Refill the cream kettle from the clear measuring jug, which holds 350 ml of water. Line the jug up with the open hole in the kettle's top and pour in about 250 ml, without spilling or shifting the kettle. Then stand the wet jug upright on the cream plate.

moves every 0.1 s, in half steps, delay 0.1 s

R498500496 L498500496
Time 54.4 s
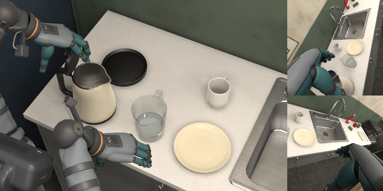C554 R477760394501600501596499529096t515488623i521606624m504606625r487607622l472604602e468739327 L438739455499600499404499471096t515512623i521394624m504394625r487393622l472396602e375742453

Lt500501499i500498499
L498498496t500508497i500491496m500495498r500498499
Lt499515492i500484491m500490494r500492495l499495497
Lt501520487i500479485m500482487r500485490l499489492
Lt501516487i500484488m500482486r500483488l498483485
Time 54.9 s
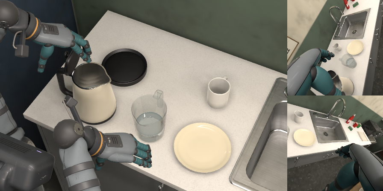C554 R477760394501600501596499529096t515488623i521606624m504606625r487607622l472604602e468739327 L438739455499600499404499471096t515520620i521388622m504389623r487390620l472394601e375742453

Lt500510491i500490490l499487488
Lm500493495r500492494
Lt499501498i500498497r500494495l499496495
Lt500500499m500499499l499497496
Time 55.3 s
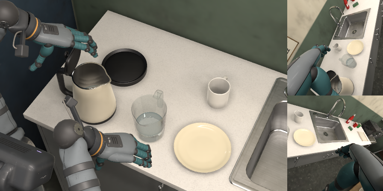C554 R477760394501600501596499529096t515488623i521606624m504606625r487607622l472604602e468739327 L438739455499600499404499471096t515536607i521371608m504371609r487373608l470378587e375742453

L508504498499504494500r500498498
L528512503498510486500
L539518504498514481500
L541518503499514478500
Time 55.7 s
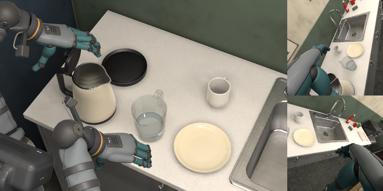C554 R477760393501600501596499529096t515488623i521606624m504606625r487607622l472604602e468739327 L440739455503600499404502473096t515536606i521370607m504370608r487369604l470377586e375744455

L539516497499514478500
L537516494501514478500
L537516494501512478500
L537516494501512478500
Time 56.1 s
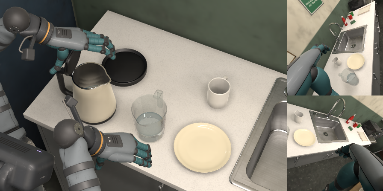C554 R477760394501600501596499529096t515488623i521606624m504606625r487607622l472604602e468739327 L450744456518598496403517484096t515536606i521370607m504370608r487369604l470377586e375751462

L537516494501512479500
L537516494501512479500
L539518493501512478500
L538520491501512478500
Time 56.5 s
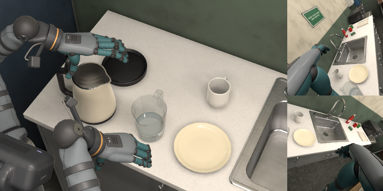C554 R477760394501600501596499529096t515488623i521606624m504606625r487607622l472604602e468739327 L461748455535594494406535494096t515536606i521370607m504370608r487369604l470377586e376758468

L535520490501512478500
L535520490498512477500
L536520492496512478500
L536522492496512478500
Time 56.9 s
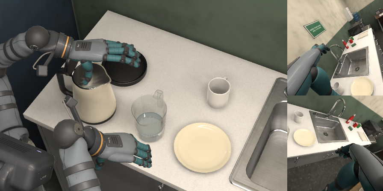C554 R477760394501600501596499529096t515488623i521606624m504606625r487607622l472604602e468739327 L470752454550586490414550503096t515536606i521370607m504370608r487369604l470377586e378768474

L535524490495512476500
L535524490495512476500
L533522491493512477500
L532524492492510477500
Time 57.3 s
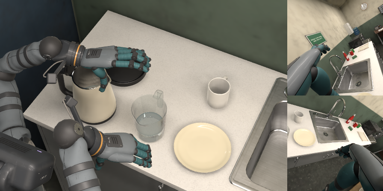C554 R477760394501600501596499529096t515488623i521606624m504606625r487607622l472604602e468739327 L479757452563575482425565508096t515536606i521370607m504370608r487369604l470377586e382778479

L530526493491510476500
L528526494490508474500
L526526494488506475500
L524526495488506475500
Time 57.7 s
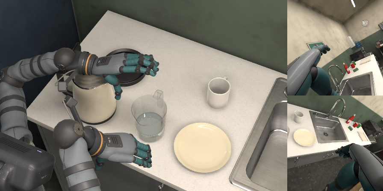C554 R477760394501600501596499529096t515488623i521606624m504606625r487607622l472604602e468739327 L487762451574561472439579508096t515536606i521370607m504370608r487369604l470377586e385791481

L522528496486504475500
L521528497485502476500
L519528498484500474500
L515530500484498474500
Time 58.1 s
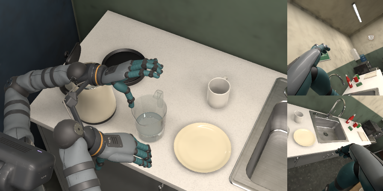C554 R477760394501600501596499529096t515488623i521606624m504606625r487607622l472604602e468739327 L493768451583542464455589501096t515536606i521370607m504370608r487369604l470377586e387802481

L513530500485496476500e512556488
L512530501483494477500e517570483
L508530503483492477500e516570477
L505530502482492475500e511558477
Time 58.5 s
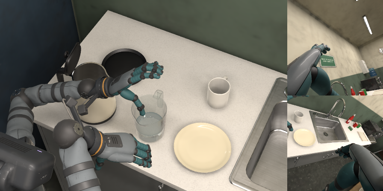C554 R477760394501600501596499529096t515488623i521606624m504606625r487607622l472604602e468739327 L497774452590521463473595488096t515536606i521370607m504370608r487369604l470377586e389816478

L504534505481488478500e511558471
L502534504482486480500e512564464
L499534503480484481500
L496536502480484481500
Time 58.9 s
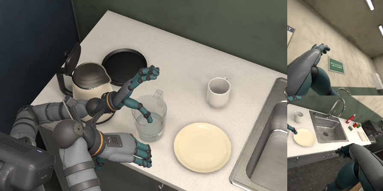C554 R477760394501600501596499529096t515488623i521606624m504606625r487607622l472604602e468739327 L498781453595500469492596473096t515536606i521370607m504370608r487369604l470377586e392830471

L493536503481484482500
L491536504481482482500
L488536503481482482500
L487536501480480485500
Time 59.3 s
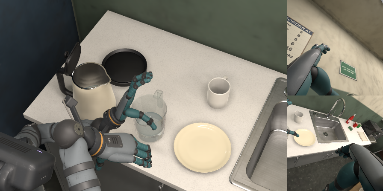C554 R477760393501600501596499529096t515488623i521606624m504606625r487607622l472604602e468739327 L497789455597482484510590458096t515536606i521370607m504370608r487369604l470377586e393843461

L487536501480480485500
L485536500480480485500
L482534500479478488500
L479534499477478489500
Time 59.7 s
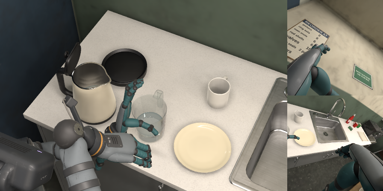C554 R477760393501600501596499529096t515488623i521606624m504606625r487607622l472604602e468739327 L494796457595469503528580447096t515536606i521370607m504370608r487369604l470377586e394851449

L479534499477480489500
L480534496477480489500
L479532497477478489500
L479532499475478489500e515512457
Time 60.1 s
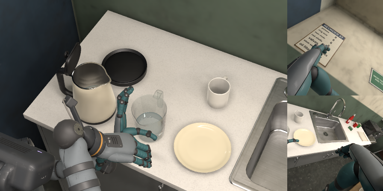C554 R477760393501600501596499529096t515488623i521606624m504606625r487607622l472604602e468739327 L490804458590463524544567440096t515536606i521370607m504370608r487369604l470377586e396857435

L481534498476480491500e515508471
L481534498474482492500e518506476
L482536500472482491500e520504477
L484536499472482491500e523504478
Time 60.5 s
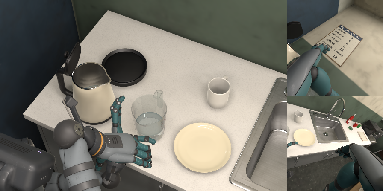C554 R477760393501600501596499529096t515488623i521606624m504606625r487607622l472604602e468739327 L485812458582464545558551437096t515536606i521370607m504370608r487369604l470377586e398860427

L486536498472482493500e526502479
L488540499472482493500e526502481
L491542500471484494500e528500485
L492542502471484494500e527500487
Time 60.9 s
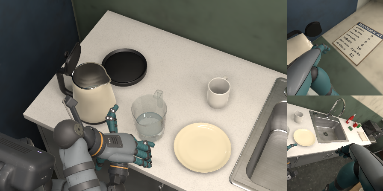C554 R477760393501600501596499529096t515488623i521606624m504606625r487607622l472604602e468739327 L482821459572471563570533436096t515536606i521370607m504370608r487369604l470377586e403860423

L495546503469484495500e530498488
L497548504469484495500e529498482
L498550505469484495500
L499554507469484495500e528496474
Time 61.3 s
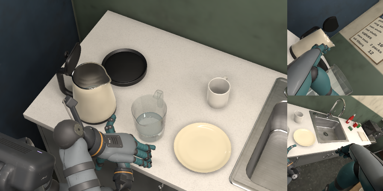C554 R477760393501600501596499529096t515488623i521606624m504606625r487607622l472604602e468739327 L481830460563483575577517439096t515536606i521370607m504370608r487369604l470377586e409860419

L498540505479488497500e520496491
hold
L498502501
hold
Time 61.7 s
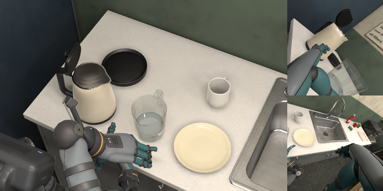C554 R477760393501600501596499529096t515488623i521606624m504606625r487607622l472604602e468739327 L481840462555495583584504445096t515536606i521370607m504370608r487369604l470377586e413859416

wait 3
L497498499
hold
hold
L500500500500498500500
L503502501
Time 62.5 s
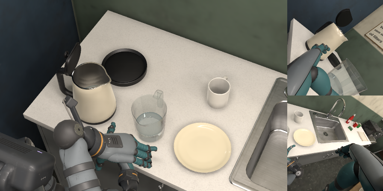C554 R477760393501600501596499529096t515488623i521606624m504606625r487607622l472604602e468739327 L481840462555495583584504445096t515536606i521370607m504370608r487369604l470377586e413859416

L508504503497494499500e522496505
L512506507497490499500e531494510
L517506512499488498500e538490511
L518508514499488498500e541486512
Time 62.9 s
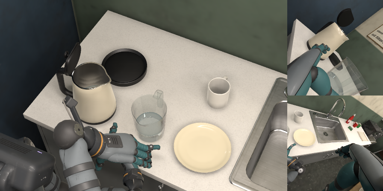C554 R477760393501600501596499529096t515488623i521606624m504606625r487607622l472604602e468739327 L483842463550496586587503450096t515536606i521370607m504370608r487369604l470377586e417858417

L518510516497486499500e545482516
L520510519498484501500e550480518
L522512523498482501500e552478513
L520514524497482499500e554472512
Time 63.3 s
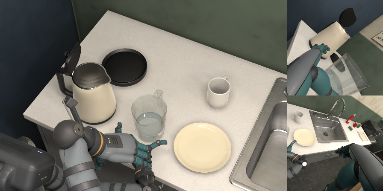C554 R477760393501600501596499529096t515488623i521606624m504606625r487607622l472604602e468739327 L488844468539497592592502461096t515536606i521370607m504370608r487369604l470377586e427855420

L520512524497482499500e555468514
L518512525497482499500
L516508526497482499500
L514500525497484499500
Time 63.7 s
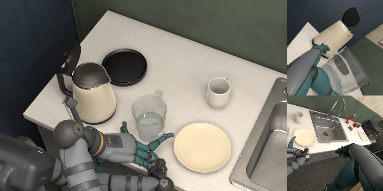C554 R477760393501600501596499529096t515488623i521606624m504606625r487607622l472604602e468739327 L492847474525498597597501475096t515536606i521370607m504370608r487369604l470377586e439848423

L513498523497486499500
L512498521497486499500
L508498518497488499500
L504498514497492499500
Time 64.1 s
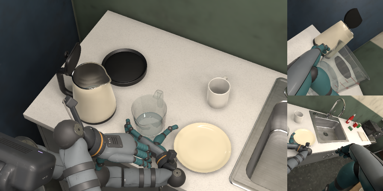C554 R477760393501600501596499529096t515488623i521606624m504606625r487607622l472604602e468739327 L495847479514499599599500486096t515536606i521370607m504370608r487369604l470377586e449839423

L502498508497494499500
L500498504500496500500
hold
hold
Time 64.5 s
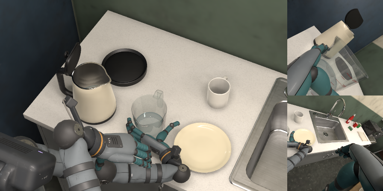C554 R477760393501600501596499529096t515488623i521606624m504606625r487607622l472604602e468739327 L496847481510499600600500490096t515536606i521370607m504370608r487369604l470377586e455832424

hold
hold
L496496500
L494496501
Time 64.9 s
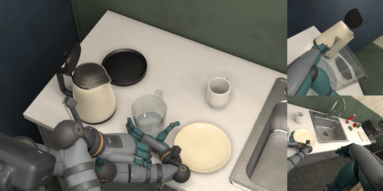C554 R477760393501600501596499529096t515488623i521606624m504606625r487607622l472604602e468739327 L496847481510499600600500490096t515536606i521370607m504370608r487369604l470377586e455832424

Li500500501
hold
hold
Lt490493507
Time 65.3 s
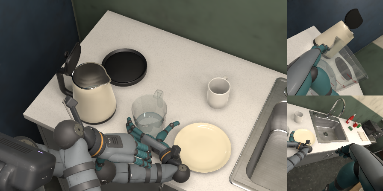C554 R477760393501600501596499529096t515488623i521606624m504606625r487607622l472604602e468739327 L495847481510499600600500490096t515536606i521370607m504370608r487369604l470377586e455833424

Lt491483512
Lt491481512
Lt491481508
Lt493484505
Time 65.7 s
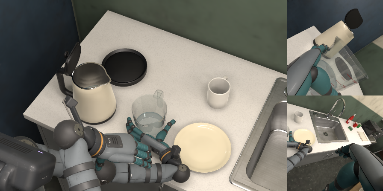C554 R477760393501600501596499529096t515488623i521606624m504606625r487607622l472604602e468739327 L495847482510499600600500490096t504519619i521370607m504370608r487369604l470377586e455833424

Lt496488503
Lt499492502
Lt495497499
Lt494498498
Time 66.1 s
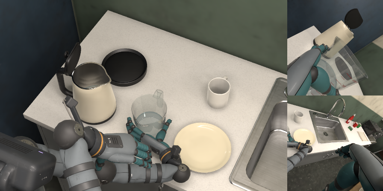C554 R477760393501600501596499529096t515488623i521606624m504606625r487607622l472604602e468739327 L496847481510499600600500490096t499507622i521370607m504370608r487369604l470377585e455833424

Lt497500499
Lt501500500
Lt503500501
Lt502501501
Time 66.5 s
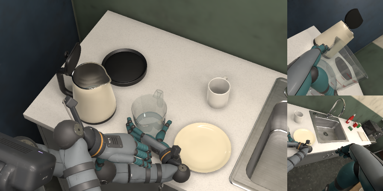C554 R477760393501600501596499529096t515488623i521606624m504606625r487607622l472604602e468739327 L496847481510499600600500490096t496508620i521370607m504370608r487369604l469376585e455833424

hold
hold
Ll500499499
hold
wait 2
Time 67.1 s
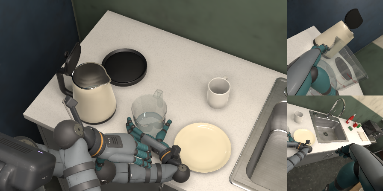C554 R477760393501600501596499529096t515488623i521606624m504606625r487607622l472604602e468739327 L495847482510499600600500490096t498509621i521370607m504370608r487369604l469376584e455833424

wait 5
L492496497t517495503i500502501m500505504r500505505l502504505
L489496496
L489496494t513500502m500504504r500506505l501505505
L489496494t505510498m500504504r500506505l501505505
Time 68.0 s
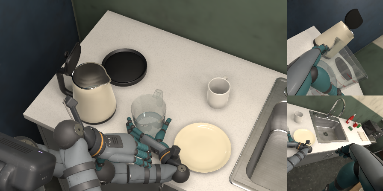C554 R477760393501600501596499529096t515488623i521606624m504606625r487607622l472604602e468739327 L495847481510499600600500490096t510507623i521371608m504374611r487373608l471379588e453834424

Lt502524488m500504504r500506504l501504504
L494498496m500505504r500506504
L496498497t500513491m500505504r500506504l500504504
Lm500506504r500505503l500505504
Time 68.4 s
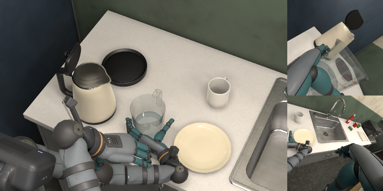C554 R476760393501600501596499529096t515488623i521606624m504606625r487607622l472604602e468739327 L494847481510499600600500490096t515527615i521372608m504378616r487380613l472384593e452836424

Lm500506504r500505503l500505504
Lt500496503i500502502m500502500r500499499l500498498
Lt500486508i500507505m500504500r500497498
Lt501476511i500512506m500506500
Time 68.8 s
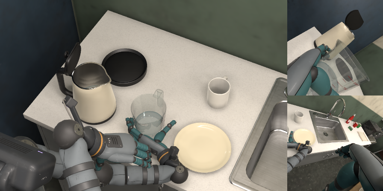C554 R477760393501600501596499529096t515488623i521606624m504606625r487607622l472604602e468739327 L494847481510499600600500490096t515530612i521372609m504383620r487385616l472388597e452836424

Lt501476509i500511505m500507501r500502501
Lt501479505i500511505m500510503r500504502l500501501
Lt500484502i500508504l500503503
Lt500485502i500507504m500511504r500503501l500504504
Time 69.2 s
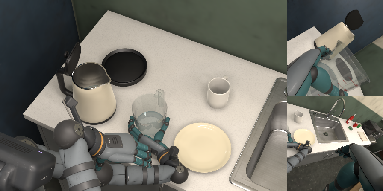C554 R477760393501600501596499529096t515488623i521606624m504606625r487607622l472604602e468739327 L494847480510499600600500490096t516507623i521386616m504387619r487384616l472385594e452836423

Lt500485502i500507504m500512504r500502501l500504503
Lt500483502i500508504m500513504l500504503
Lt500481502i500510504m500514504l500504503
Lt500479502m500514504r500501501
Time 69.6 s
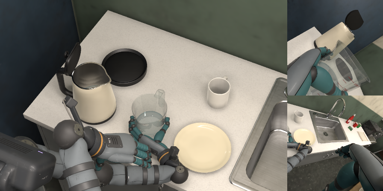C554 R477760393501600501596499529096t515488623i521606624m504606625r487607622l472604602e468739327 L494847480510499600600500490096t516507623i521387618m504387622r487387617l472390598e452836423

Lt500478502i500510504m500515503l500503502
Lt500477502i500510504r500502501
Li500511504r500502501l500502501
hold
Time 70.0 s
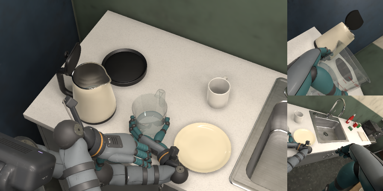C554 R477760393501600501596499529096t515488623i521606624m504606625r487607622l472604602e468739327 L494847480510499600600500490096t516507623i521387619m504388623r488388618l472394601e452836423

Lt500475502m501516503r500502501
hold
L497496499
L497494499t500473502i500511504r500502501l500501501
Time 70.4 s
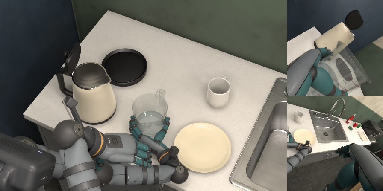C554 R477760393501600501596499529096t515488623i521606624m504606625r487607622l472604602e468739327 L494847480510499600600500490096t516508623i521388619m504389623r488389619l472395602e452836423

L497488499t501470503i500517507m500522502l500503502
L496482500t501465504i500518507r500503501l501506504
L496478500t503464504i500516506m501520501l501500500
L496476500t504461504l500501501e503498492
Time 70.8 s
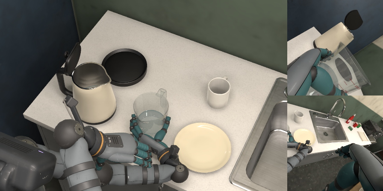C554 R477760394501600501596499529096t515488623i521606624m504606625r487607622l472604602e468739327 L494845481510500600600500490096t514510623i520390622m503392624r487391620l472397603e452837423

L495474498t503462504i500514504m502517501r500502501l500502501
L496476497l499502501
L497480499i500514504l499500500
L497486499m502518501r500504501l499499499
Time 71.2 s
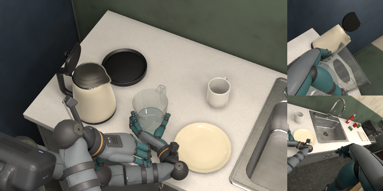C554 R477760393501600501596499529096t515488623i521606624m504606625r487607622l472604602e468739327 L494841481510500600600500490096t515510624i520389622m503391624r487391620l472397603e451838422

L496490497
L496492497
Ll501498499
hold
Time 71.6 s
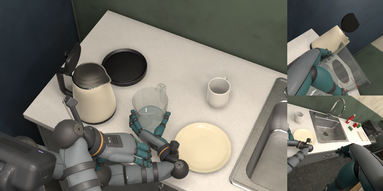C554 R477760393501600501596499529096t515488623i521606624m504606625r487607622l472604602e468739327 L494839481510500600600500490096t515509624i520389621m503390624r487391620l471396602e451838422

hold
hold
Lt502462503i500513504r500505502l500501501
L496498497
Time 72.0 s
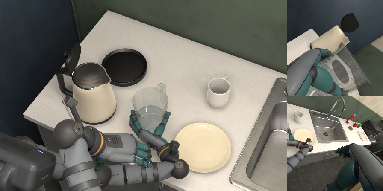C554 R477760393501600501596499529096t515488623i521606624m504606625r487607622l472604602e468739327 L494839481510500600600500490096t515509624i520389621m503390624r487391620l472394601e451838423

L497498495
Li500512504m502518501r500507502l500502501
L496494497
hold
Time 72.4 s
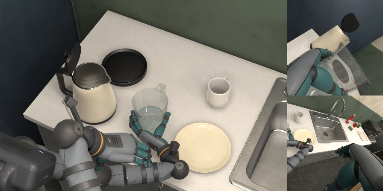C554 R477760393501600501596499529096t515488623i521606624m504606625r487607622l472604602e468739327 L494840481510499600600500490096t515509624i520389621m503390624r487391620l472396602e451838422

hold
Li500511504r500508503l499500500
hold
hold
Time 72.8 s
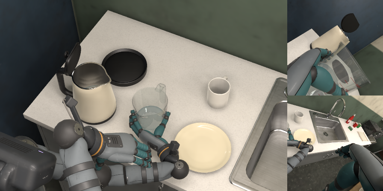C554 R477760393501600501596499529096t515488623i521606624m504606625r487607622l472604602e468739327 L494839481510500600600500490096t515508624i520388621m503390624r487391620l472396602e451838422

Lt501462502r500511503l501499499
hold
hold
hold
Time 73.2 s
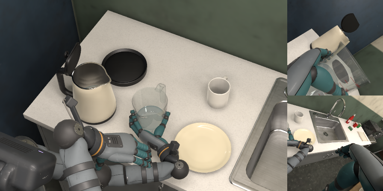C554 R477760393501600501596499529096t515488623i521606624m504606625r487607622l472604602e468739327 L494839481510500600600500490096t515508624i519388621m503390624r486391621l472395602e451838422

Lt500462502i501511504m503518501r500512503l500499500
hold
hold
Lr501513503l500502501
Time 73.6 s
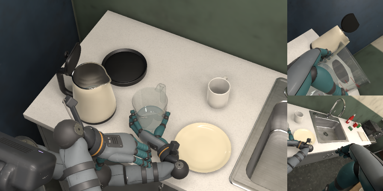C554 R477760393501600501596499529096t515488623i521606624m504606625r487607622l472604602e468739327 L494839481510500600600500490096t515508624i520388621m503390623r486391621l472394601e451838422

hold
hold
hold
Lm502517501l500499499
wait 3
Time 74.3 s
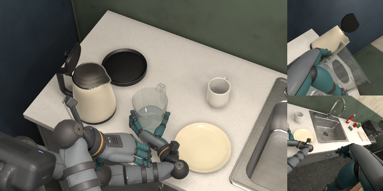C554 R477760393501600501596499529096t515488623i521606624m504606625r487607622l472604602e468739327 L494839481510500600600500490096t515508624i520388621m503390623r487391621l472395601e451838422

hold
hold
L495494498500502500500
L495490498500504500500
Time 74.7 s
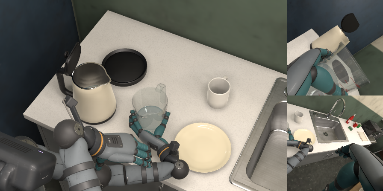C554 R477760393501600501596499529096t515488623i521606624m504606625r487607622l472604602e468739327 L494839481510500600600500490096t515508624i520388621m503390623r487391621l472395601e451838422

L495486498500506500500
L495482498502508499500r500514504e488510512
L495482498502510499500e483512517
L496480500500512500500e483514515
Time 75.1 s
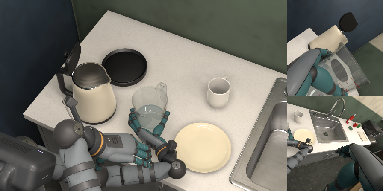C554 R477760393501600501596499529096t515488623i521606624m504606625r487607622l472604602e468739327 L494837481514500599599500486096t515508624i520388621m503390623r487391621l472395601e448841423

L495478498501512502500e482514513
L495474498503514501500e479516507
L493474499502516499500e477518502
L490472498502518499500
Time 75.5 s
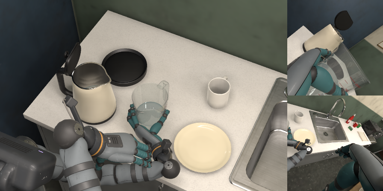C554 R477760393501600501596499529096t515488623i521606624m504606625r487607622l472604602e468739327 L494833481524500597597500476096t515508624i520388621m503390623r486391622l472395601e443845426

L492470497502518499500
L493468499502520499500t500461502m502516501r501515503
L491466500502522499500
L488466499504522498500
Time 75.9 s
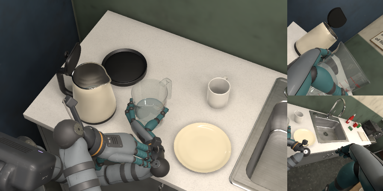C554 R477760393501600501596499529096t515488623i521606624m504606625r487607622l472604602e468739327 L493827481538499592592500462096t515508624i520388621m503390623r486391622l472395601e436849427

L487468500505522497500
L485468500505524496500
L481466502506524493500
L478464501505524491500
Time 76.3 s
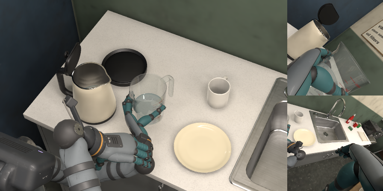C554 R477760393501600501596499529096t515488623i521606624m504606625r487607622l472604602e468739327 L491820481554496584584500445096t515508624i520388621m503390623r486392621l472395601e428853431

L478466501505524491500
L478466501507526490500e457504531
L477466502506526489500e452502535
L476466505505526487500
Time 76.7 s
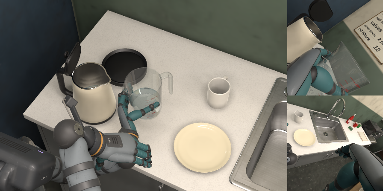C554 R477760393501600501596499529096t515488623i521606624m504606625r487607622l472604602e468739327 L487813481569490571571497430096t515508624i520388621m503390623r486392621l472395601e419855436

L474468506505526487500
L473468504504526485500
L473470504504526485500
L475472503504526485500
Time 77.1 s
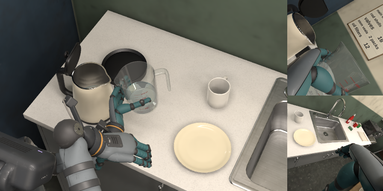C554 R477760394501600501596499529096t515488623i521606624m504606625r487607622l472604602e468739327 L482806482581480555555492417096t515508624i520388621m503390623r486391621l472395601e407854443

L475472503503526483500
L474474506500526482500
L474476506499524483500
L476478505500524485500e437470530
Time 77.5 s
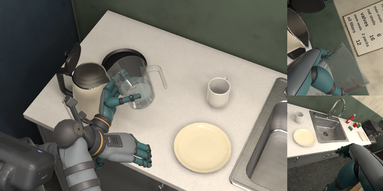C554 R477760394501600501596499529096t515488623i521606624m504606625r487607622l472604602e468739327 L477800483588469537535488407096t515508624i520388621m503390623r486391621l472395601e393851449

L476478505500524485500t501460502r502515503e435466526
L478482504497524484500e442474507
L478484504497522484500e447482496
L478486504497520484500e454486491
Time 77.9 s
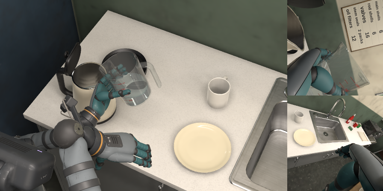C554 R476760394501600501596499529096t515488623i521606624m504606625r487607622l472604602e468739327 L472796484589459521515483403096t515508624i520388621m503390623r487391621l472395601e378845453

L480488505495520485500e461492487
L480492505496520486500
L480494505496518486500e464488488
L482496504494518487500e470486492
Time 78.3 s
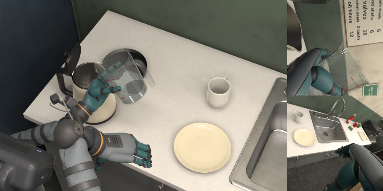C554 R477760394501600501596499529096t515488623i521606624m504606625r487607622l472604602e468739327 L468794485586450508497480402096t515508624i520388621m503390623r487391621l472395601e369842449

L485498500494516487500e476490491
L486500502495514489500e482494489
L487498501496514491500e486498489
L489498501496512491500e489500492
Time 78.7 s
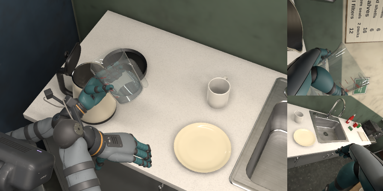C554 R477760394501600501596499529096t515488623i521606624m504606625r487607622l472604602e468739327 L464794486582443499482476404096t515508624i520388621m503390623r487391621l472395601e363839447

L489500501494510492500t502459502m501516501
L491500500495508494500
L493498499497506495500
L495496498498504496500
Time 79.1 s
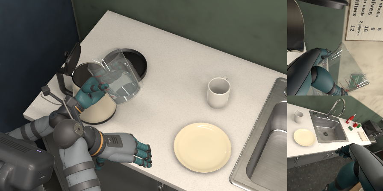C554 R477760394501600501596499529096t515488623i521606624m504606625r487607622l472604602e468739327 L462794486579439495473474407096t515508624i520388621m503390623r487391621l472395601e361839444

hold
hold
L498496496
hold
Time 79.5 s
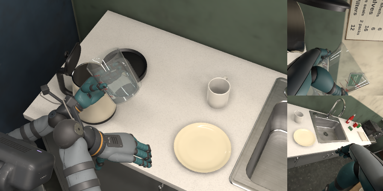C554 R477760394501600501596499529096t515488623i521606624m504606625r487607622l472604602e468739327 L462794487578438494471473408096t515508624i520388621m503390623r487391621l472395601e361840444

L498496496499502498500
hold
hold
L500498496501500497500
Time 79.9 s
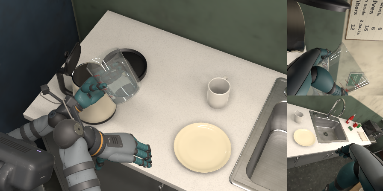C554 R477760394501600501596499529096t515488623i521606624m504606625r487607622l472604602e468739327 L461794486578438493470473408096t515508624i520388621m503390623r487391621l472395601e360840443

L500498496497500495500
L500498496497500493500
L500500496496500491500
L499500498496500491500
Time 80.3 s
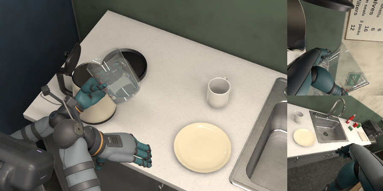C554 R477760394501600501596499529096t515488623i521606624m504606625r487607622l472604602e468739327 L462794486576435494470473409096t515508624i520388621m503390623r487391621l472395601e362842442

L501498497493500490500
L500498496493500490500
L498498496495500489500
L498498496495500489500
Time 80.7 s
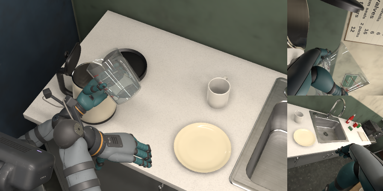C554 R477760394501600501596499529096t515488623i521606624m504606625r487607622l472604602e468739327 L462795486571430497468471410096t515508624i520388621m503390623r487391621l472395601e366846438

L500496496495500489500
L501496497496500491500
L499496498494500492500
L498498496495500494500
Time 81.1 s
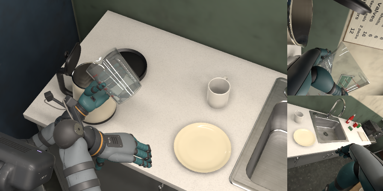C554 R477760393501600501596499529096t515488623i521606624m504606625r487607622l472604602e468739327 L462795487566425500466470411096t515508624i520388621m503390623r487391621l472395601e371851434

L498496496497500493500
L499496498497500495500
L501496497497500495500
hold
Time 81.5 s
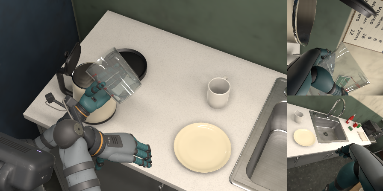C554 R477760394501600501596499529096t515488623i521606624m504606625r487607622l472604602e468739327 L462795487563422502464469412096t516508624i520388621m503390623r487391621l472395601e373852432

L498496496498500496500
hold
L497496495498500496500
hold
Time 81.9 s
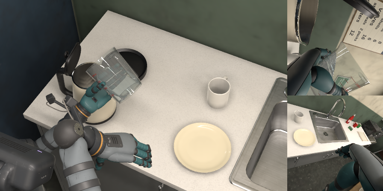C554 R477760394501600501596499529096t515488623i521606624m504606625r487607622l472604602e468739327 L462795487561421503464468412096t516508624i520388621m503390623r487391621l472395601e375853431

L498496496498502496500
hold
L499496498498500496500
hold
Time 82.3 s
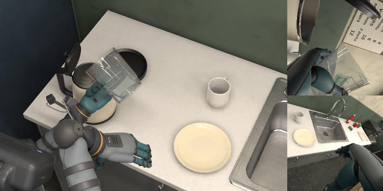C554 R477760394501600501596499529096t515488623i521606624m504606625r487607622l472604602e468739327 L462795487560420504463468413096t516508624i520388621m503390623r487391621l472395601e375854430

hold
L498496496496500497500
hold
L498496496t500460502
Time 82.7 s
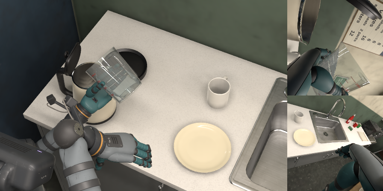C554 R477760394501600501596499529096t515488623i521606624m504606625r487607622l472604602e468739327 L462795487559419505462467413096t516508624i520388621m503390623r487391621l472395601e376854430

L498496496499500498500
L498496496498500496500
L498496496
L498496496498500496500
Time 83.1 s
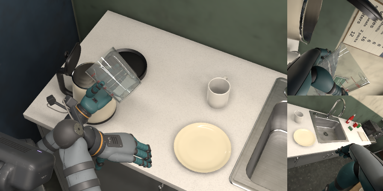C554 R477760394501600501596499529096t515488623i521606624m504606625r487607622l472604602e468739327 L461794487558419506462466414096t516508624i520388621m503390623r487391621l472395601e377855429

hold
L498496496498500496500
hold
hold
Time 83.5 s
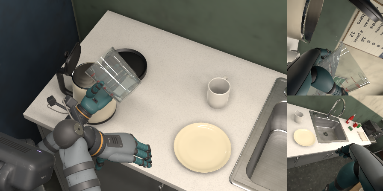C554 R477760394501600501596499529096t515488623i521606624m504606625r487607622l472604602e468739327 L461794487556418507461466414096t516508624i520388621m503390623r487391621l472395601e378855428

L499496498498500496500
hold
hold
L498496496499500498500
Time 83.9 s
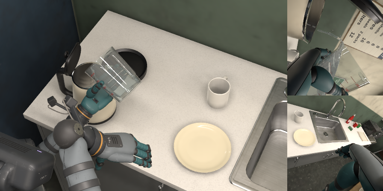C554 R477760394501600501596499529096t515488623i521606624m504606625r487607622l472604602e468739327 L461794487555417508461466415096t516508624i520388621m503390623r487391621l472395601e379856427

L498496496498500496500
L498496496498500496500t499460502
L498496496498500496500
Le502500504
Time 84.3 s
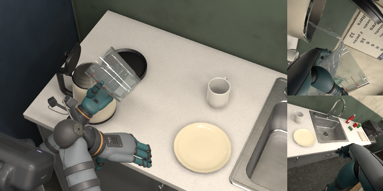C554 R477760394501600501596499529096t515488623i521606624m504606625r487607622l472604602e468739327 L461794487554416509460465415096t515508624i520388621m503390623r487391621l472395601e379856427

L499496498498500496500
hold
L498496496
L497496495498500496500
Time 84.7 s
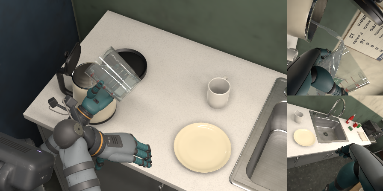C554 R477760394501600501596499529096t515488623i521606624m504606625r487607622l472604602e468739327 L461795487553416510460465415096t515508624i520388621m503390623r487391621l472395601e380856426

hold
L498494496
L499496498499500498500
L497496499496500497500
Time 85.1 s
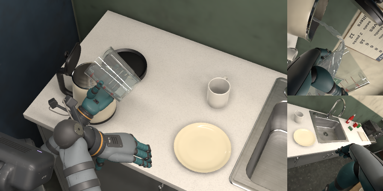C554 R477760393501600501596499529096t515488623i521606624m504606625r487607622l472604602e468739327 L461794487552415511459465416096t515508624i520388621m503390623r487391621l472395601e380857426

hold
L498496496498500496500
hold
hold
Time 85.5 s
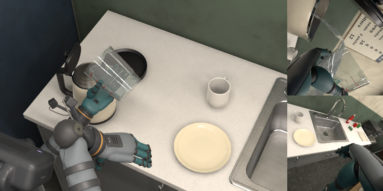C554 R477760394501600501596499529096t515488623i521606624m504606625r487607622l472604602e468739327 L461794487550414512459464416096t515508624i520388621m503390623r487391621l472395601e381857425

L498496496498500496500
hold
hold
L499496498499500498500
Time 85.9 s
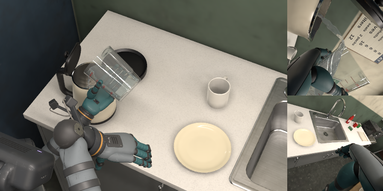C554 R477760394501600501596499529096t515488623i521606624m504606625r487607622l472604602e468739327 L461794487549414513459464417096t515508624i520388621m503390623r487391621l472395601e382857424

L499496498
hold
hold
hold
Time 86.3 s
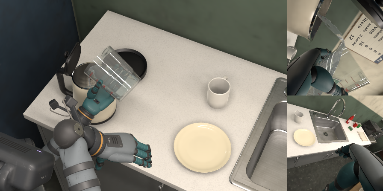C554 R477760394501600501596499529096t515488623i521606624m504606625r487607622l472604602e468739327 L461794487549414514458464417096t515508624i520388621m503390623r487391621l472395601e382857424

hold
L498496496
hold
hold
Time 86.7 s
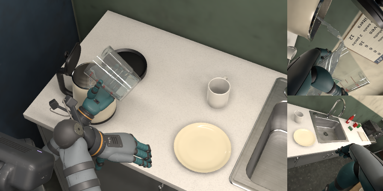C554 R477760394501600501596499529096t515488623i521606624m504606625r487607622l472604602e468739327 L461794487549414514458464417096t515508624i520388621m503390623r487391621l472395601e382857424

hold
hold
hold
hold
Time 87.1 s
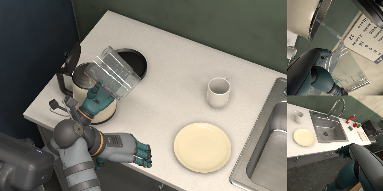C554 R477760394501600501596499529096t515488623i521606624m504606625r487607622l472604602e468739327 L461794487549414514458464417096t515508624i520388621m503390623r487391621l472395601e382857424

hold
hold
hold
hold
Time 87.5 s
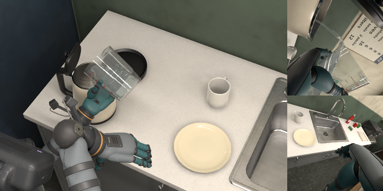C554 R477760394501600501596499529096t515488623i521606624m504606625r487607622l472604602e468739327 L461794487549414514458464417096t515508624i520388621m503390623r487391621l472395601e382857424

hold
hold
hold
hold
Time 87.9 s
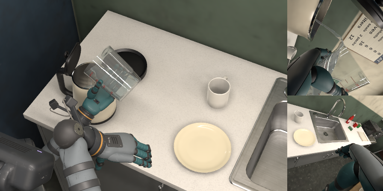C554 R477760394501600501596499529096t515488623i521606624m504606625r487607622l472604602e468739327 L461794487549414514458464417096t515508624i520388621m503390623r487391621l472395601e382857424

hold
hold
hold
hold
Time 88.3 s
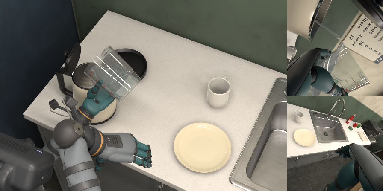C554 R477760394501600501596499529096t515488623i521606624m504606625r487607622l472604602e468739327 L461794487549414514458464417096t515508624i520388621m503390623r487391621l472395601e382857424

hold
hold
hold
hold
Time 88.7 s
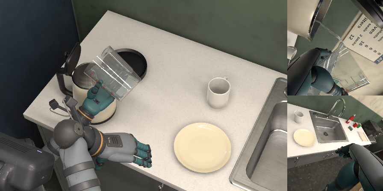C554 R477760394501600501596499529096t515488623i521606624m504606625r487607622l472604602e468739327 L461794487549414514458464417096t515508624i520388621m503390623r487391621l472395601e382857424

hold
hold
hold
hold
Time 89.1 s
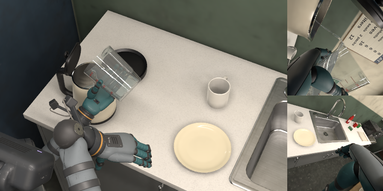C554 R477760394501600501596499529096t515488623i521606624m504606625r487607622l472604602e468739327 L461794487549414514458464417096t515508624i520388621m503390623r487391621l472395601e382857424

hold
hold
hold
hold
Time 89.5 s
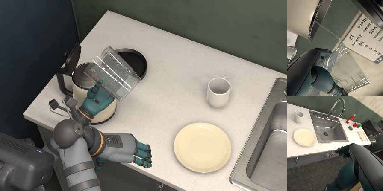C554 R477760394501600501596499529096t515488623i521606624m504606625r487607622l472604602e468739327 L461794487549414514458464417096t515508624i520388621m503390623r487391621l472395601e382857424

hold
hold
hold
hold
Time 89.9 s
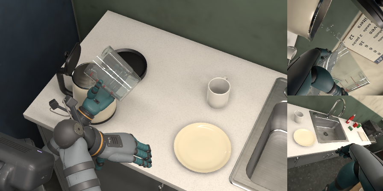C554 R477760394501600501596499529096t515488623i521606624m504606625r487607622l472604602e468739327 L461794487549414514458464417096t515508624i520388621m503390623r487391621l472395601e382857424

hold
hold
hold
hold
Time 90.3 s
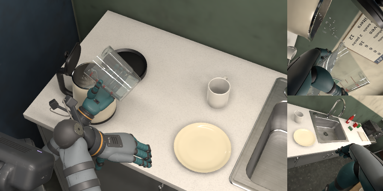C554 R477760394501600501596499529096t515488623i521606624m504606625r487607622l472604602e468739327 L461794487549414514458464417096t515508624i520388621m503390623r487391621l472395601e382857424

hold
hold
hold
hold
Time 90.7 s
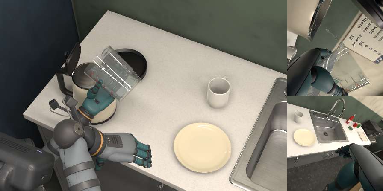C554 R477760394501600501596499529096t515488623i521606624m504606625r487607622l472604602e468739327 L461794487549414514458464417096t515508624i520388621m503390623r487391621l472395601e382857424

hold
hold
hold
hold
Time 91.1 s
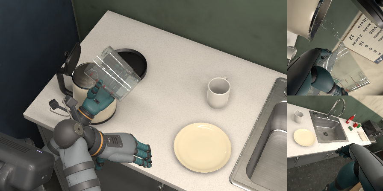C554 R477760394501600501596499529096t515488623i521606624m504606625r487607622l472604602e468739327 L461794487549414514458464417096t515508624i520388621m503390623r487391621l472395601e382857424

L498496496499500498500
hold
L498496496498500496500
L498496496498500496500
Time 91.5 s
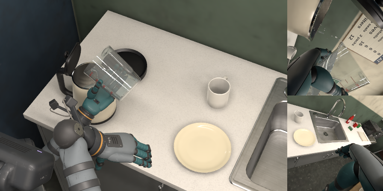C554 R477760394501600501596499529096t515488623i521606624m504606625r487607622l472604602e468739327 L461794487548413514458463417096t515508624i520388621m503390623r487391621l472395601e383857424

L499496498498500496500
L499496498498500496500
hold
L496498497498500496500
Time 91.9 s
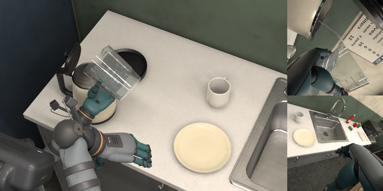C554 R477760394501600501596499529096t515488623i521606624m504606625r487607622l472604602e468739327 L461794488546413515457463417096t515508624i520388621m503390623r487391621l472395601e384858423

hold
L498496496498500496500
hold
L498496496498500496500
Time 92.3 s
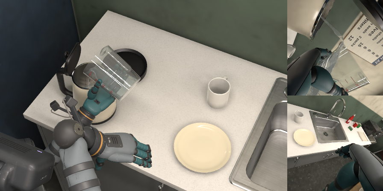C554 R477760394501600501596499529096t515488623i521606624m504606625r487607622l472604602e468739327 L460794488544412516457463418096t515508624i520388621m503390623r487391621l472395601e385858422

hold
L497496499498500496500
L497496499
L498496496496500497500
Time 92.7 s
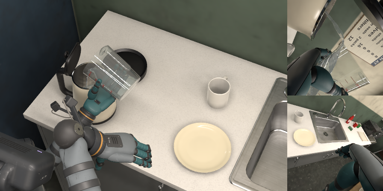C554 R477760394501600501596499529096t515488623i521606624m504606625r487607622l472604602e468739327 L460794488543411517456463418096t515508624i520388621m503390623r487391621l472395601e386859421

L498496496
L498496496499500498500
hold
hold
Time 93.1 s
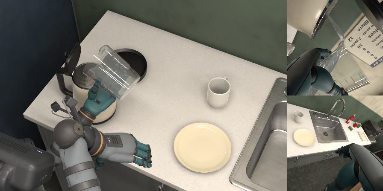C554 R477760394501600501596499529096t515488623i521606624m504606625r487607622l472604602e468739327 L460793488542411519455462419096t515508624i520388621m503390623r487391621l472395601e387859421

hold
hold
hold
hold
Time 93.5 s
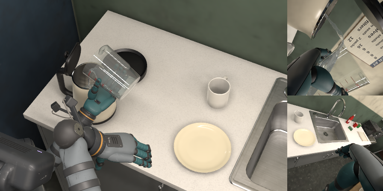C554 R477760394501600501596499529096t515488623i521606624m504606625r487607622l472604602e468739327 L460794488542411519455462419096t515508624i520388621m503390623r487391621l472395601e387859421

hold
hold
hold
hold
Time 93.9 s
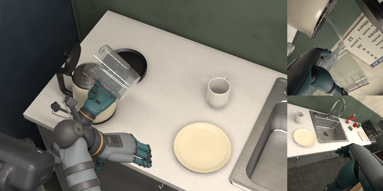C554 R477760394501600501596499529096t515488623i521606624m504606625r487607622l472604602e468739327 L460794488542411519455462419096t515508624i520388621m503390623r487391621l472395601e387859421

hold
hold
hold
hold
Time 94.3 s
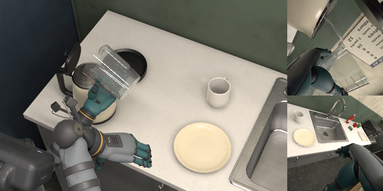C554 R477760394501600501596499529096t515488623i521606624m504606625r487607622l472604602e468739327 L460794488542411519455462419096t515508624i520388621m503390623r487391621l472395601e387859421

hold
hold
hold
hold
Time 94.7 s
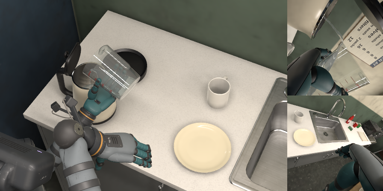C554 R477760394501600501596499529096t515488623i521606624m504606625r487607622l472604602e468739327 L460794488542411519455462419096t515508624i520388621m503390623r487391621l472395601e387859421

hold
hold
hold
hold
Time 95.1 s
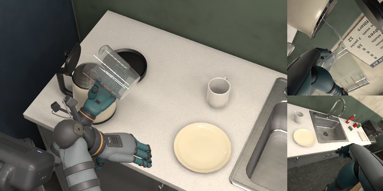C554 R477760394501600501596499529096t515488623i521606624m504606625r487607622l472604602e468739327 L460794488542411519455462419096t515508624i520388621m503390623r487391621l472395601e387859421

hold
hold
hold
hold
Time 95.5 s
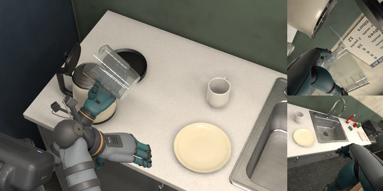C554 R477760394501600501596499529096t515488623i521606624m504606625r487607622l472604602e468739327 L460793488542411519455462419096t515508624i520388621m503390623r487391621l472395601e387859421

hold
hold
hold
hold
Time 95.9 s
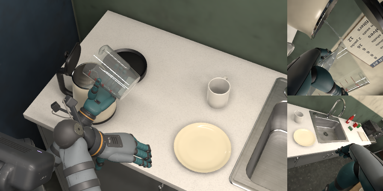C554 R477760394501600501596499529096t515488623i521606624m504606625r487607622l472604602e468739327 L460793488542411519455462419096t515508624i520388621m503390623r487391621l472395601e387859421

hold
hold
hold
hold
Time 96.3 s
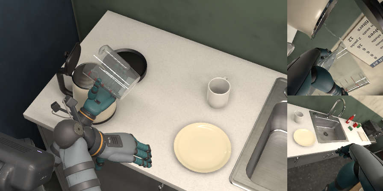C554 R477760394501600501596499529096t515488623i521606624m504606625r487607622l472604602e468739327 L460793488542411519455462419096t515508624i520388621m503390623r487391621l472395601e387859421

hold
hold
hold
hold
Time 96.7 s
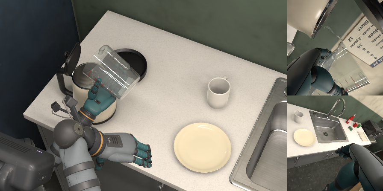C554 R477760394501600501596499529096t515488623i521606624m504606625r487607622l472604602e468739327 L460793488542411519455462419096t515508624i520388621m503390623r487391621l472395601e387859421

hold
hold
hold
hold
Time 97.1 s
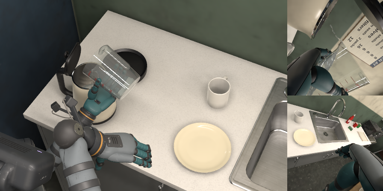C554 R477760394501600501596499529096t515488623i521606624m504606625r487607622l472604602e468739327 L460793488542411519455462419096t515508624i520388621m503390623r487391621l472395601e387859421

hold
hold
hold
hold
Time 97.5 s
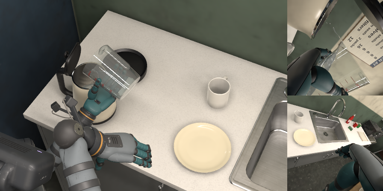C554 R477760394501600501596499529096t515488623i521606624m504606625r487607622l472604602e468739327 L460793488542411519455462419096t515508624i520388621m503390623r487391621l472395601e387859421

hold
hold
hold
hold
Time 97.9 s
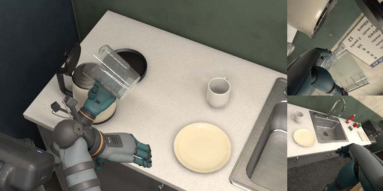C554 R477760394501600501596499529096t515488623i521606624m504606625r487607622l472604602e468739327 L460793488542411519455462419096t515508624i520388621m503390623r487391621l472395601e387859421

hold
hold
hold
hold
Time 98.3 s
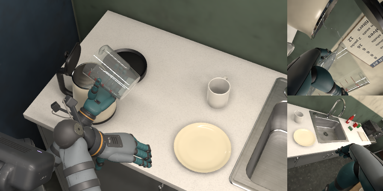C554 R477760394501600501596499529096t515488623i521606624m504606625r487607622l472604602e468739327 L460793488542411519455462419096t515508624i520388621m503390623r487391621l472395601e387859421

hold
hold
hold
hold
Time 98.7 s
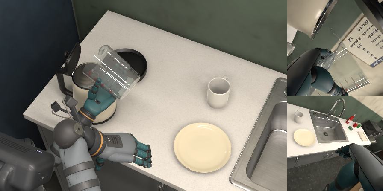C554 R477760394501600501596499529096t515488623i521606624m504606625r487607622l472604602e468739327 L460793488542411519455462419096t515508624i520388621m503390623r487391621l472395601e387859421

hold
hold
hold
hold
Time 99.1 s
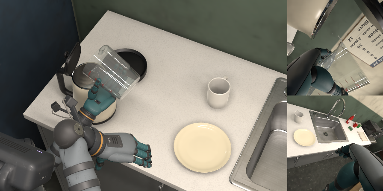C554 R477760394501600501596499529096t515488623i521606624m504606625r487607622l472604602e468739327 L460793488542411519455462419096t515508624i520388621m503390623r487391621l472395601e387859421

hold
hold
hold
hold
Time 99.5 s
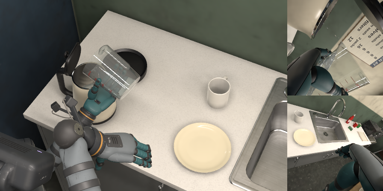C554 R477760394501600501596499529096t515488623i521606624m504606625r487607622l472604602e468739327 L460793488542411519455462419096t515508624i520388621m503390623r487391621l472395601e387859421

hold
hold
hold
hold
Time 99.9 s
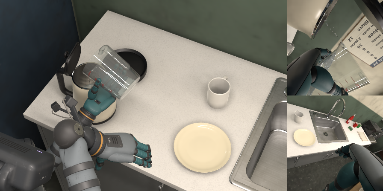C554 R477760394501600501596499529096t515488623i521606624m504606625r487607622l472604602e468739327 L460793488542411519455462419096t515508624i520388621m503390623r487391621l472395601e387859421

hold
L498498496503500501500
L498498496504500503500
L500498496506500508500
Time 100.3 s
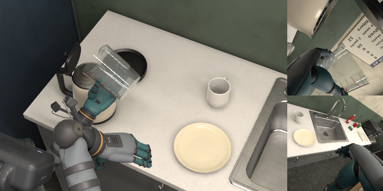C554 R477760394501600501596499529096t515488623i521606624m504606625r487607622l472604602e468739327 L460794488542411518456462419096t515508624i520388621m503390623r487391621l472395601e387859421

L500498496510500511500
L500498496510500513500
L500500496511500515500
L500498496514500516500
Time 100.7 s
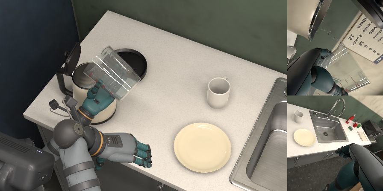C554 R477760394501600501596499529096t515488623i521606624m504606625r487607622l472604602e468739327 L461794487549414513459464416096t515508624i520388621m503390623r487391621l472395601e382857425

L501498497515500517500
L500498496515500517500
L498496496512500516500
L498494496512500516500
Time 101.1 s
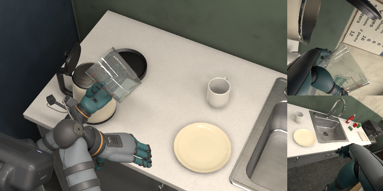C554 R477760394501600501596499529096t515488623i521606624m504606625r487607622l472604602e468739327 L461795487560420504463468413096t515508624i520388621m503390623r487391621l472395601e374853431

L496492497514500516500
L496492497513500514500
L498492496510500511500
L497492499509500509500
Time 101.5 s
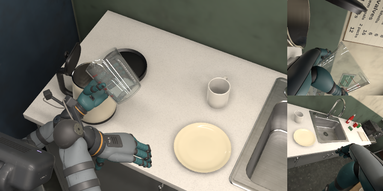C554 R477760394501600501596499529096t515488623i521606624m504606625r487607622l472604602e468739327 L462794486570428496467472410096t515508624i520388621m503390623r487391621l472395601e367847438

L497494499506500508500
L499494498505498506500
hold
L498496496503500501500
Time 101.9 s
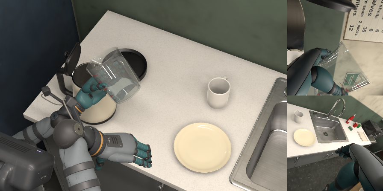C554 R477760394501600501596499529096t515488623i521606624m504606625r487607622l472604602e468739327 L462794487574434493469475408096t515508624i520388621m503390623r487391621l472395601e363843442

hold
hold
hold
L500498496500500500500
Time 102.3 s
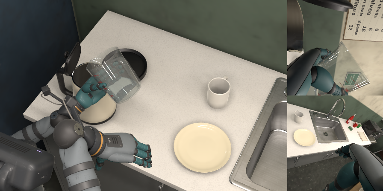C554 R477760393501600501596499529096t515488623i521606624m504606625r487607622l472604602e468739327 L462793486575434493469475408096t515508624i520388621m503390623r487391621l472395601e363842442

L504498494
L507496492501498502500
L512496492504496503500
L515496491504496505500
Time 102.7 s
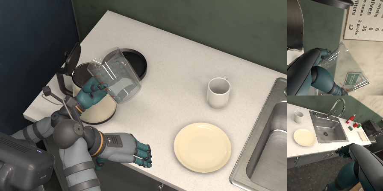C554 R477760394501600501596499529096t515488623i521606624m504606625r487607622l472604602e468739327 L463793486576435493470475408096t515508624i520388621m503390623r487391621l472395601e363842444

L519496489503496507500
L523496487503494507500
L526496486505494506500
L530496484506494508500
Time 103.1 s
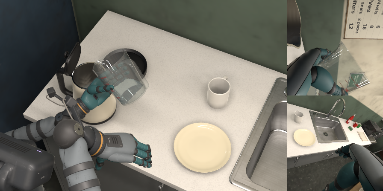C554 R477760394501600501596499529096t515488623i521606624m504606625r487607622l472604602e468739327 L467793484579439494475476406096t515508624i520388621m503390623r487391621l472395601e364839449

L532498483507492510500
L534500482507492510500
L538502482507492510500
L540506481506492513500
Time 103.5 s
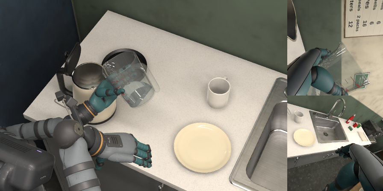C554 R477760394501600501596499529096t515488623i521606624m504606625r487607622l472604602e468739327 L475794481583445496482480404096t515508624i520388621m503390623r487391621l472395601e370836457

L544508480507492515500
L544512477507490515500
L544514477506490513500
L547518478506492513500
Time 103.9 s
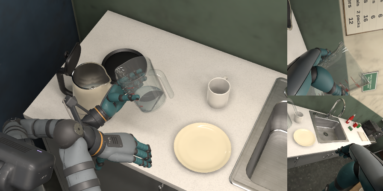C554 R477760394501600501596499529096t515488623i521606624m504606625r487607622l472604602e468739327 L485797478589454500491483402096t515508624i520388621m503390623r487391621l472395601e381835464

L547520478507490515500
L546520476507490515500
L546520476505492515500
L547524478505490515500
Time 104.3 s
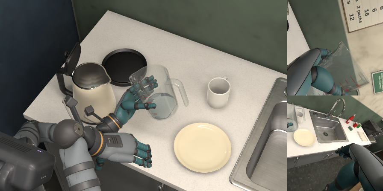C554 R477760394501600501596499529096t515488623i521606624m504606625r487607622l472604602e468739327 L496802474593464505500487401096t515508624i520388621m503390623r487391621l472395601e395840464

L547526478505490515500
L546526476504492514500
L546526476504492514500
L545528479504492514500
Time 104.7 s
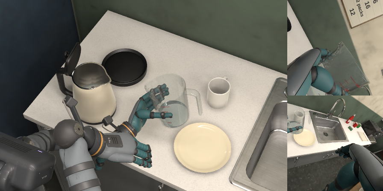C554 R477760393501600501596499529096t515488623i521606624m504606625r487607622l472604602e468739327 L507808470596475511509491401096t515508624i520388621m503390623r487391621l472395601e408844459

L545528479504492514500
L544528480502492514500
L542528481501492513500
L538528482503494512500
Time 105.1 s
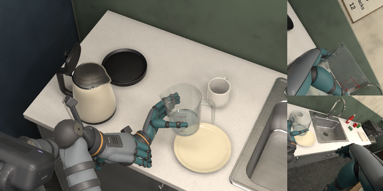C554 R477760394501600501596499529096t515488623i521606624m504606625r487607622l472604602e468739327 L518816466597485517516495401096t515508624i520388621m503390623r487391621l472395601e419847452

L538528482503496512500
L534526484502496510500
L528526485500496509500
L525526486499496507500
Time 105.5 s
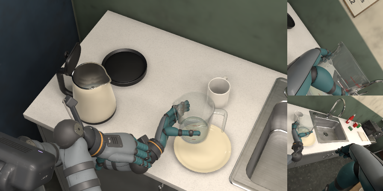C554 R477760393501600501596499529096t515488623i521606624m504606625r487607622l472604602e468739327 L527823463598493521521498402096t515508624i520388621m503390623r487391621l472395601e427847446

L524524489501496506500
L520524491503498505500
L515522491502500504500
L510520493
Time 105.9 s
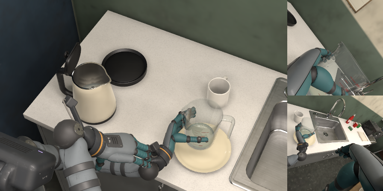C554 R477760393501600501596499529096t515488623i521606624m504606625r487607622l472604602e468739327 L532829461597498524524500403096t515508624i520388621m503390623r487391621l472395601e431847442

L506518495
L503516496e506496499
L501516497e505498502
L499512498
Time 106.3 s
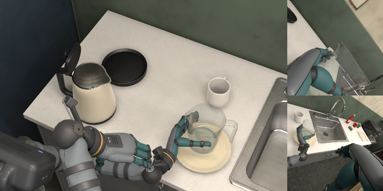C554 R477760393501600501596499529096t515488623i521606624m504606625r487607622l472604602e468738327 L535834460597499523523500403096t515508624i520388621m503390623r487391621l472395601e432847441

L496508497501500502500
L496504497
L497502499
hold
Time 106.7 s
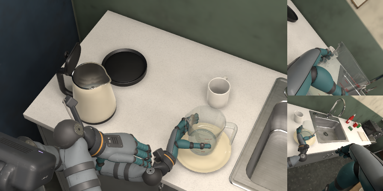C554 R477760393501600501596499529096t515488623i521606624m504606625r487607622l472604602e468739327 L535836460597500523523501403096t515508624i520388621m503390623r487391621l472395601e432847441

hold
hold
hold
hold
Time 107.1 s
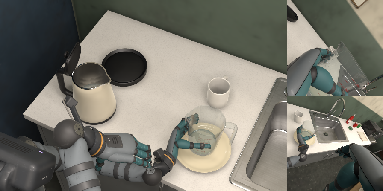C554 R477760393501600501596499529096t515488623i521606624m504606625r487607622l472604602e468739327 L535837460597500523523501403096t515508624i520388621m503390623r487391621l472395601e432847441

L497498499
hold
hold
L497498499
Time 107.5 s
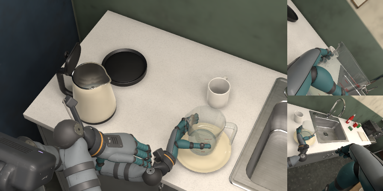C554 R477760393501600501596499529096t515488623i521606624m504606625r487607622l472604602e468739327 L535837460597500523523501403096t515508624i520388621m503390623r487391621l472395601e432847441

L497500499
L496504497501500497500
L496508497
L496510497501500497500
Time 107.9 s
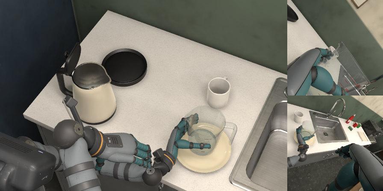C554 R477760393501600501596499529096t515488623i521606624m504606625r487607622l472604602e468739327 L535837460597499523523500403096t515508624i520388621m503390623r487391621l472395601e432847441

L496510497501500497500
L496512497503500496500
L496512497502500495500
L495512498
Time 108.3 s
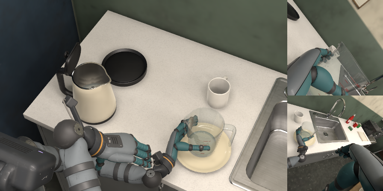C554 R477760393501600501596499529096t515488623i521606624m504606625r487607622l472604602e468739327 L534840460597497524524501403096t515508624i520388621m503390623r487391621l472395601e431848440

L495512498501500497500
L495512498503500496500
L496510497
L497506499
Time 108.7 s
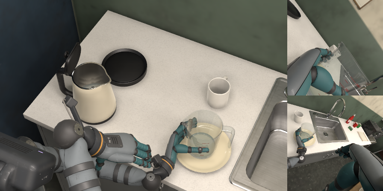C554 R477760393501600501596499529096t515488623i521606624m504606625r487607622l472604602e468739327 L534843460597494523523501403096t515508624i520388621m503390623r487391621l472395601e430849440

L497504499
L497502499
L498502496
hold
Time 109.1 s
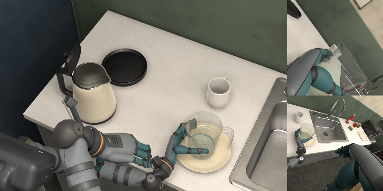C554 R477760393501600501596499529096t515488623i521606624m504606625r487607622l472604602e468739327 L533845460597494523523502403096t515508624i520388621m503390623r487391621l472395601e430849440

hold
hold
L497500499t499480503i500505502m501508501r501507502
Lt499500500i500501500m500500501r499500500
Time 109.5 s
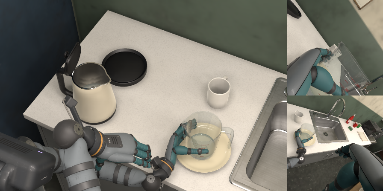C554 R477760393501600501596499529096t515488623i521606624m504606625r487607622l472604602e468739327 L533845460597494523524502403096t515508624i520388621m504390623r487391621l472395601e430849439

Lt500501500i500499500m500499500r500499499l500499499
Lt500501500i500498499m500499499r500499499l500498499
L499500498t500501500i500498499m500498498r500498499l500497498
Li500498498m500497497r500497499l500497498
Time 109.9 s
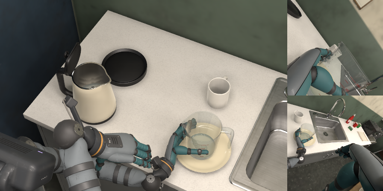C554 R477760393501600501596499529096t515488623i521606624m504606625r487607622l472604602e468739327 L533845460597494523523502403096t516511623i521385620m504388623r487390620l472394600e430849439

Lt499511494i500494495m500492494r500493495l500492494
Lt499517490i500490492m500487491r500489492l499489491
Lt502519488i500487489m500486489r501487489l498488489
Lt499515489l498492492
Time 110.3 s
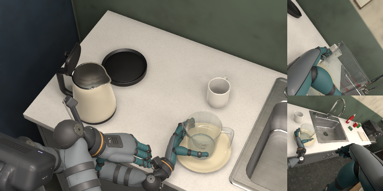C554 R477760393501600501596499529096t515488623i521606624m504606625r487607622l472604602e468739327 L534846460597494523523502403096t515521619i521379615m504379616r487382615l472385594e430849439

Lt499509492r500492493l498494493
Lr500494496
hold
Lt500500499r500499499
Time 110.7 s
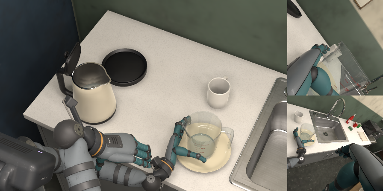C554 R477760393501600501596499529096t515488623i521606624m504606625r487607622l472604602e468739327 L534845460597494523523502403096t515536608i521370607m504370608r488371606l469376585e430849439

hold
hold
hold
hold
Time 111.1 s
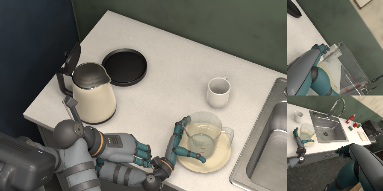C554 R477760393501600501596499529096t515488623i521606624m504606625r487607622l472604602e468739327 L534845460597494523523502403096t515536606i521370607m504370608r488369605l469375583e430849439

hold
hold
hold
hold
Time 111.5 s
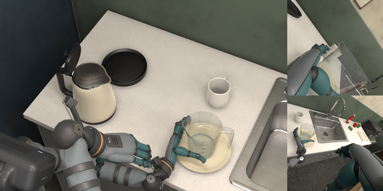C554 R477760393501600501596499529096t515488623i521606624m504606625r487607622l472604602e468739327 L534845460597494523523502403096t515536606i521370607m504370608r488369605l469375583e430849439

L495498498
L492498497
L485496496
L477492493
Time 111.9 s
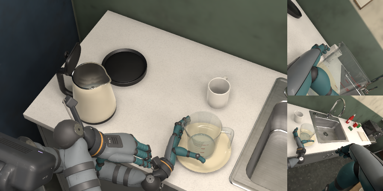C554 R477760393501600501596499529096t515488623i521606624m504606625r487607622l472604602e468739327 L533845460597494523523501403096t515536606i521370607m504370608r488369605l469375583e430849439

L470490492
L464490490
L459486488e473504513
L457484489
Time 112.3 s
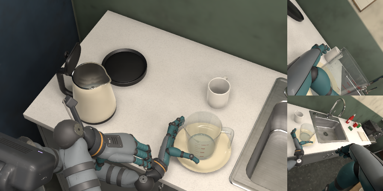C554 R477760393501600501596499529096t515488623i521606624m504606625r487607622l472604602e468739327 L527844458597494523523501403096t515536606i521370607m504370608r488369605l469375583e425851441

L455484488
L452482487
L452478487
L454478486
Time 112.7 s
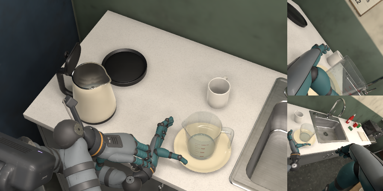C554 R477760393501600501596499529096t515488623i521606624m504606625r487607622l472604602e468739327 L517840456597494523523501403096t515536606i521370607m504370608r488369605l469375583e417852443

L457480487
L459480488e476500511
L464482488e481498511
L469486490
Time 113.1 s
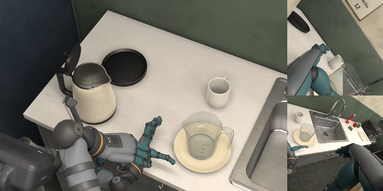C554 R477760393501600501596499529096t515488623i521606624m504606625r487607622l472604602e468739327 L507836453597494523523501403096t515536606i521370607m504370608r488369605l469375583e410853445

L476488491
L484490494
L491494495
hold
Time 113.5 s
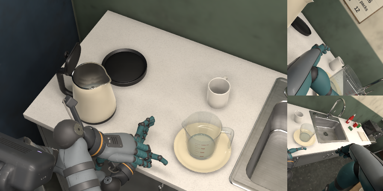C554 R477760393501600501596499529096t515488623i521606624m504606625r487607622l472604602e468739327 L502833452597494523523501403096t515536606i521370607m504370608r488369605l469375583e407853446

hold
hold
hold
hold
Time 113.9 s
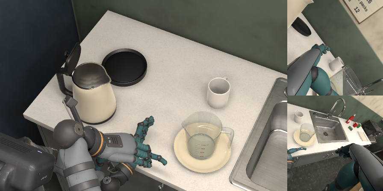C554 R477760393501600501596499529096t515488623i521606624m504606625r487607622l472604602e468739327 L502833452597494523523502403096t515536606i521370607m504370608r488369605l469375583e406853446

hold
hold
hold
hold
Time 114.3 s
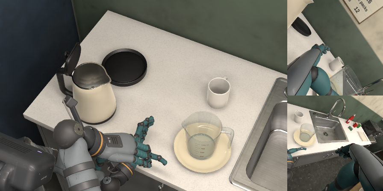C554 R477760393501600501596499529096t515488623i521606624m504606625r487607622l472604602e468739327 L502833452597494523523501403096t515536606i521370607m504370608r488369605l469375583e406853446

hold
hold
hold
hold
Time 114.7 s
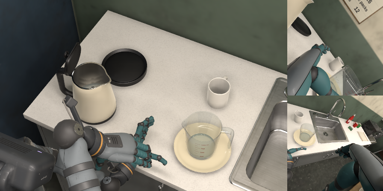C554 R477760393501600501596499529096t515488623i521606624m504606625r487607622l472604602e468739327 L502833452597494523523501403096t515536606i521370607m504370608r488369605l469375583e406853446

hold
hold
hold
hold
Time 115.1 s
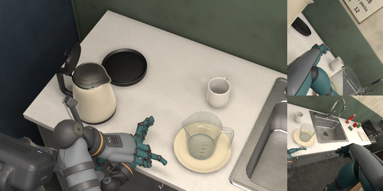C554 R477760393501600501596499529096t515488623i521606624m504606625r487607622l472604602e468739327 L502833452597494523523501403096t515536606i521370607m504370608r488369605l469375583e406853446

done
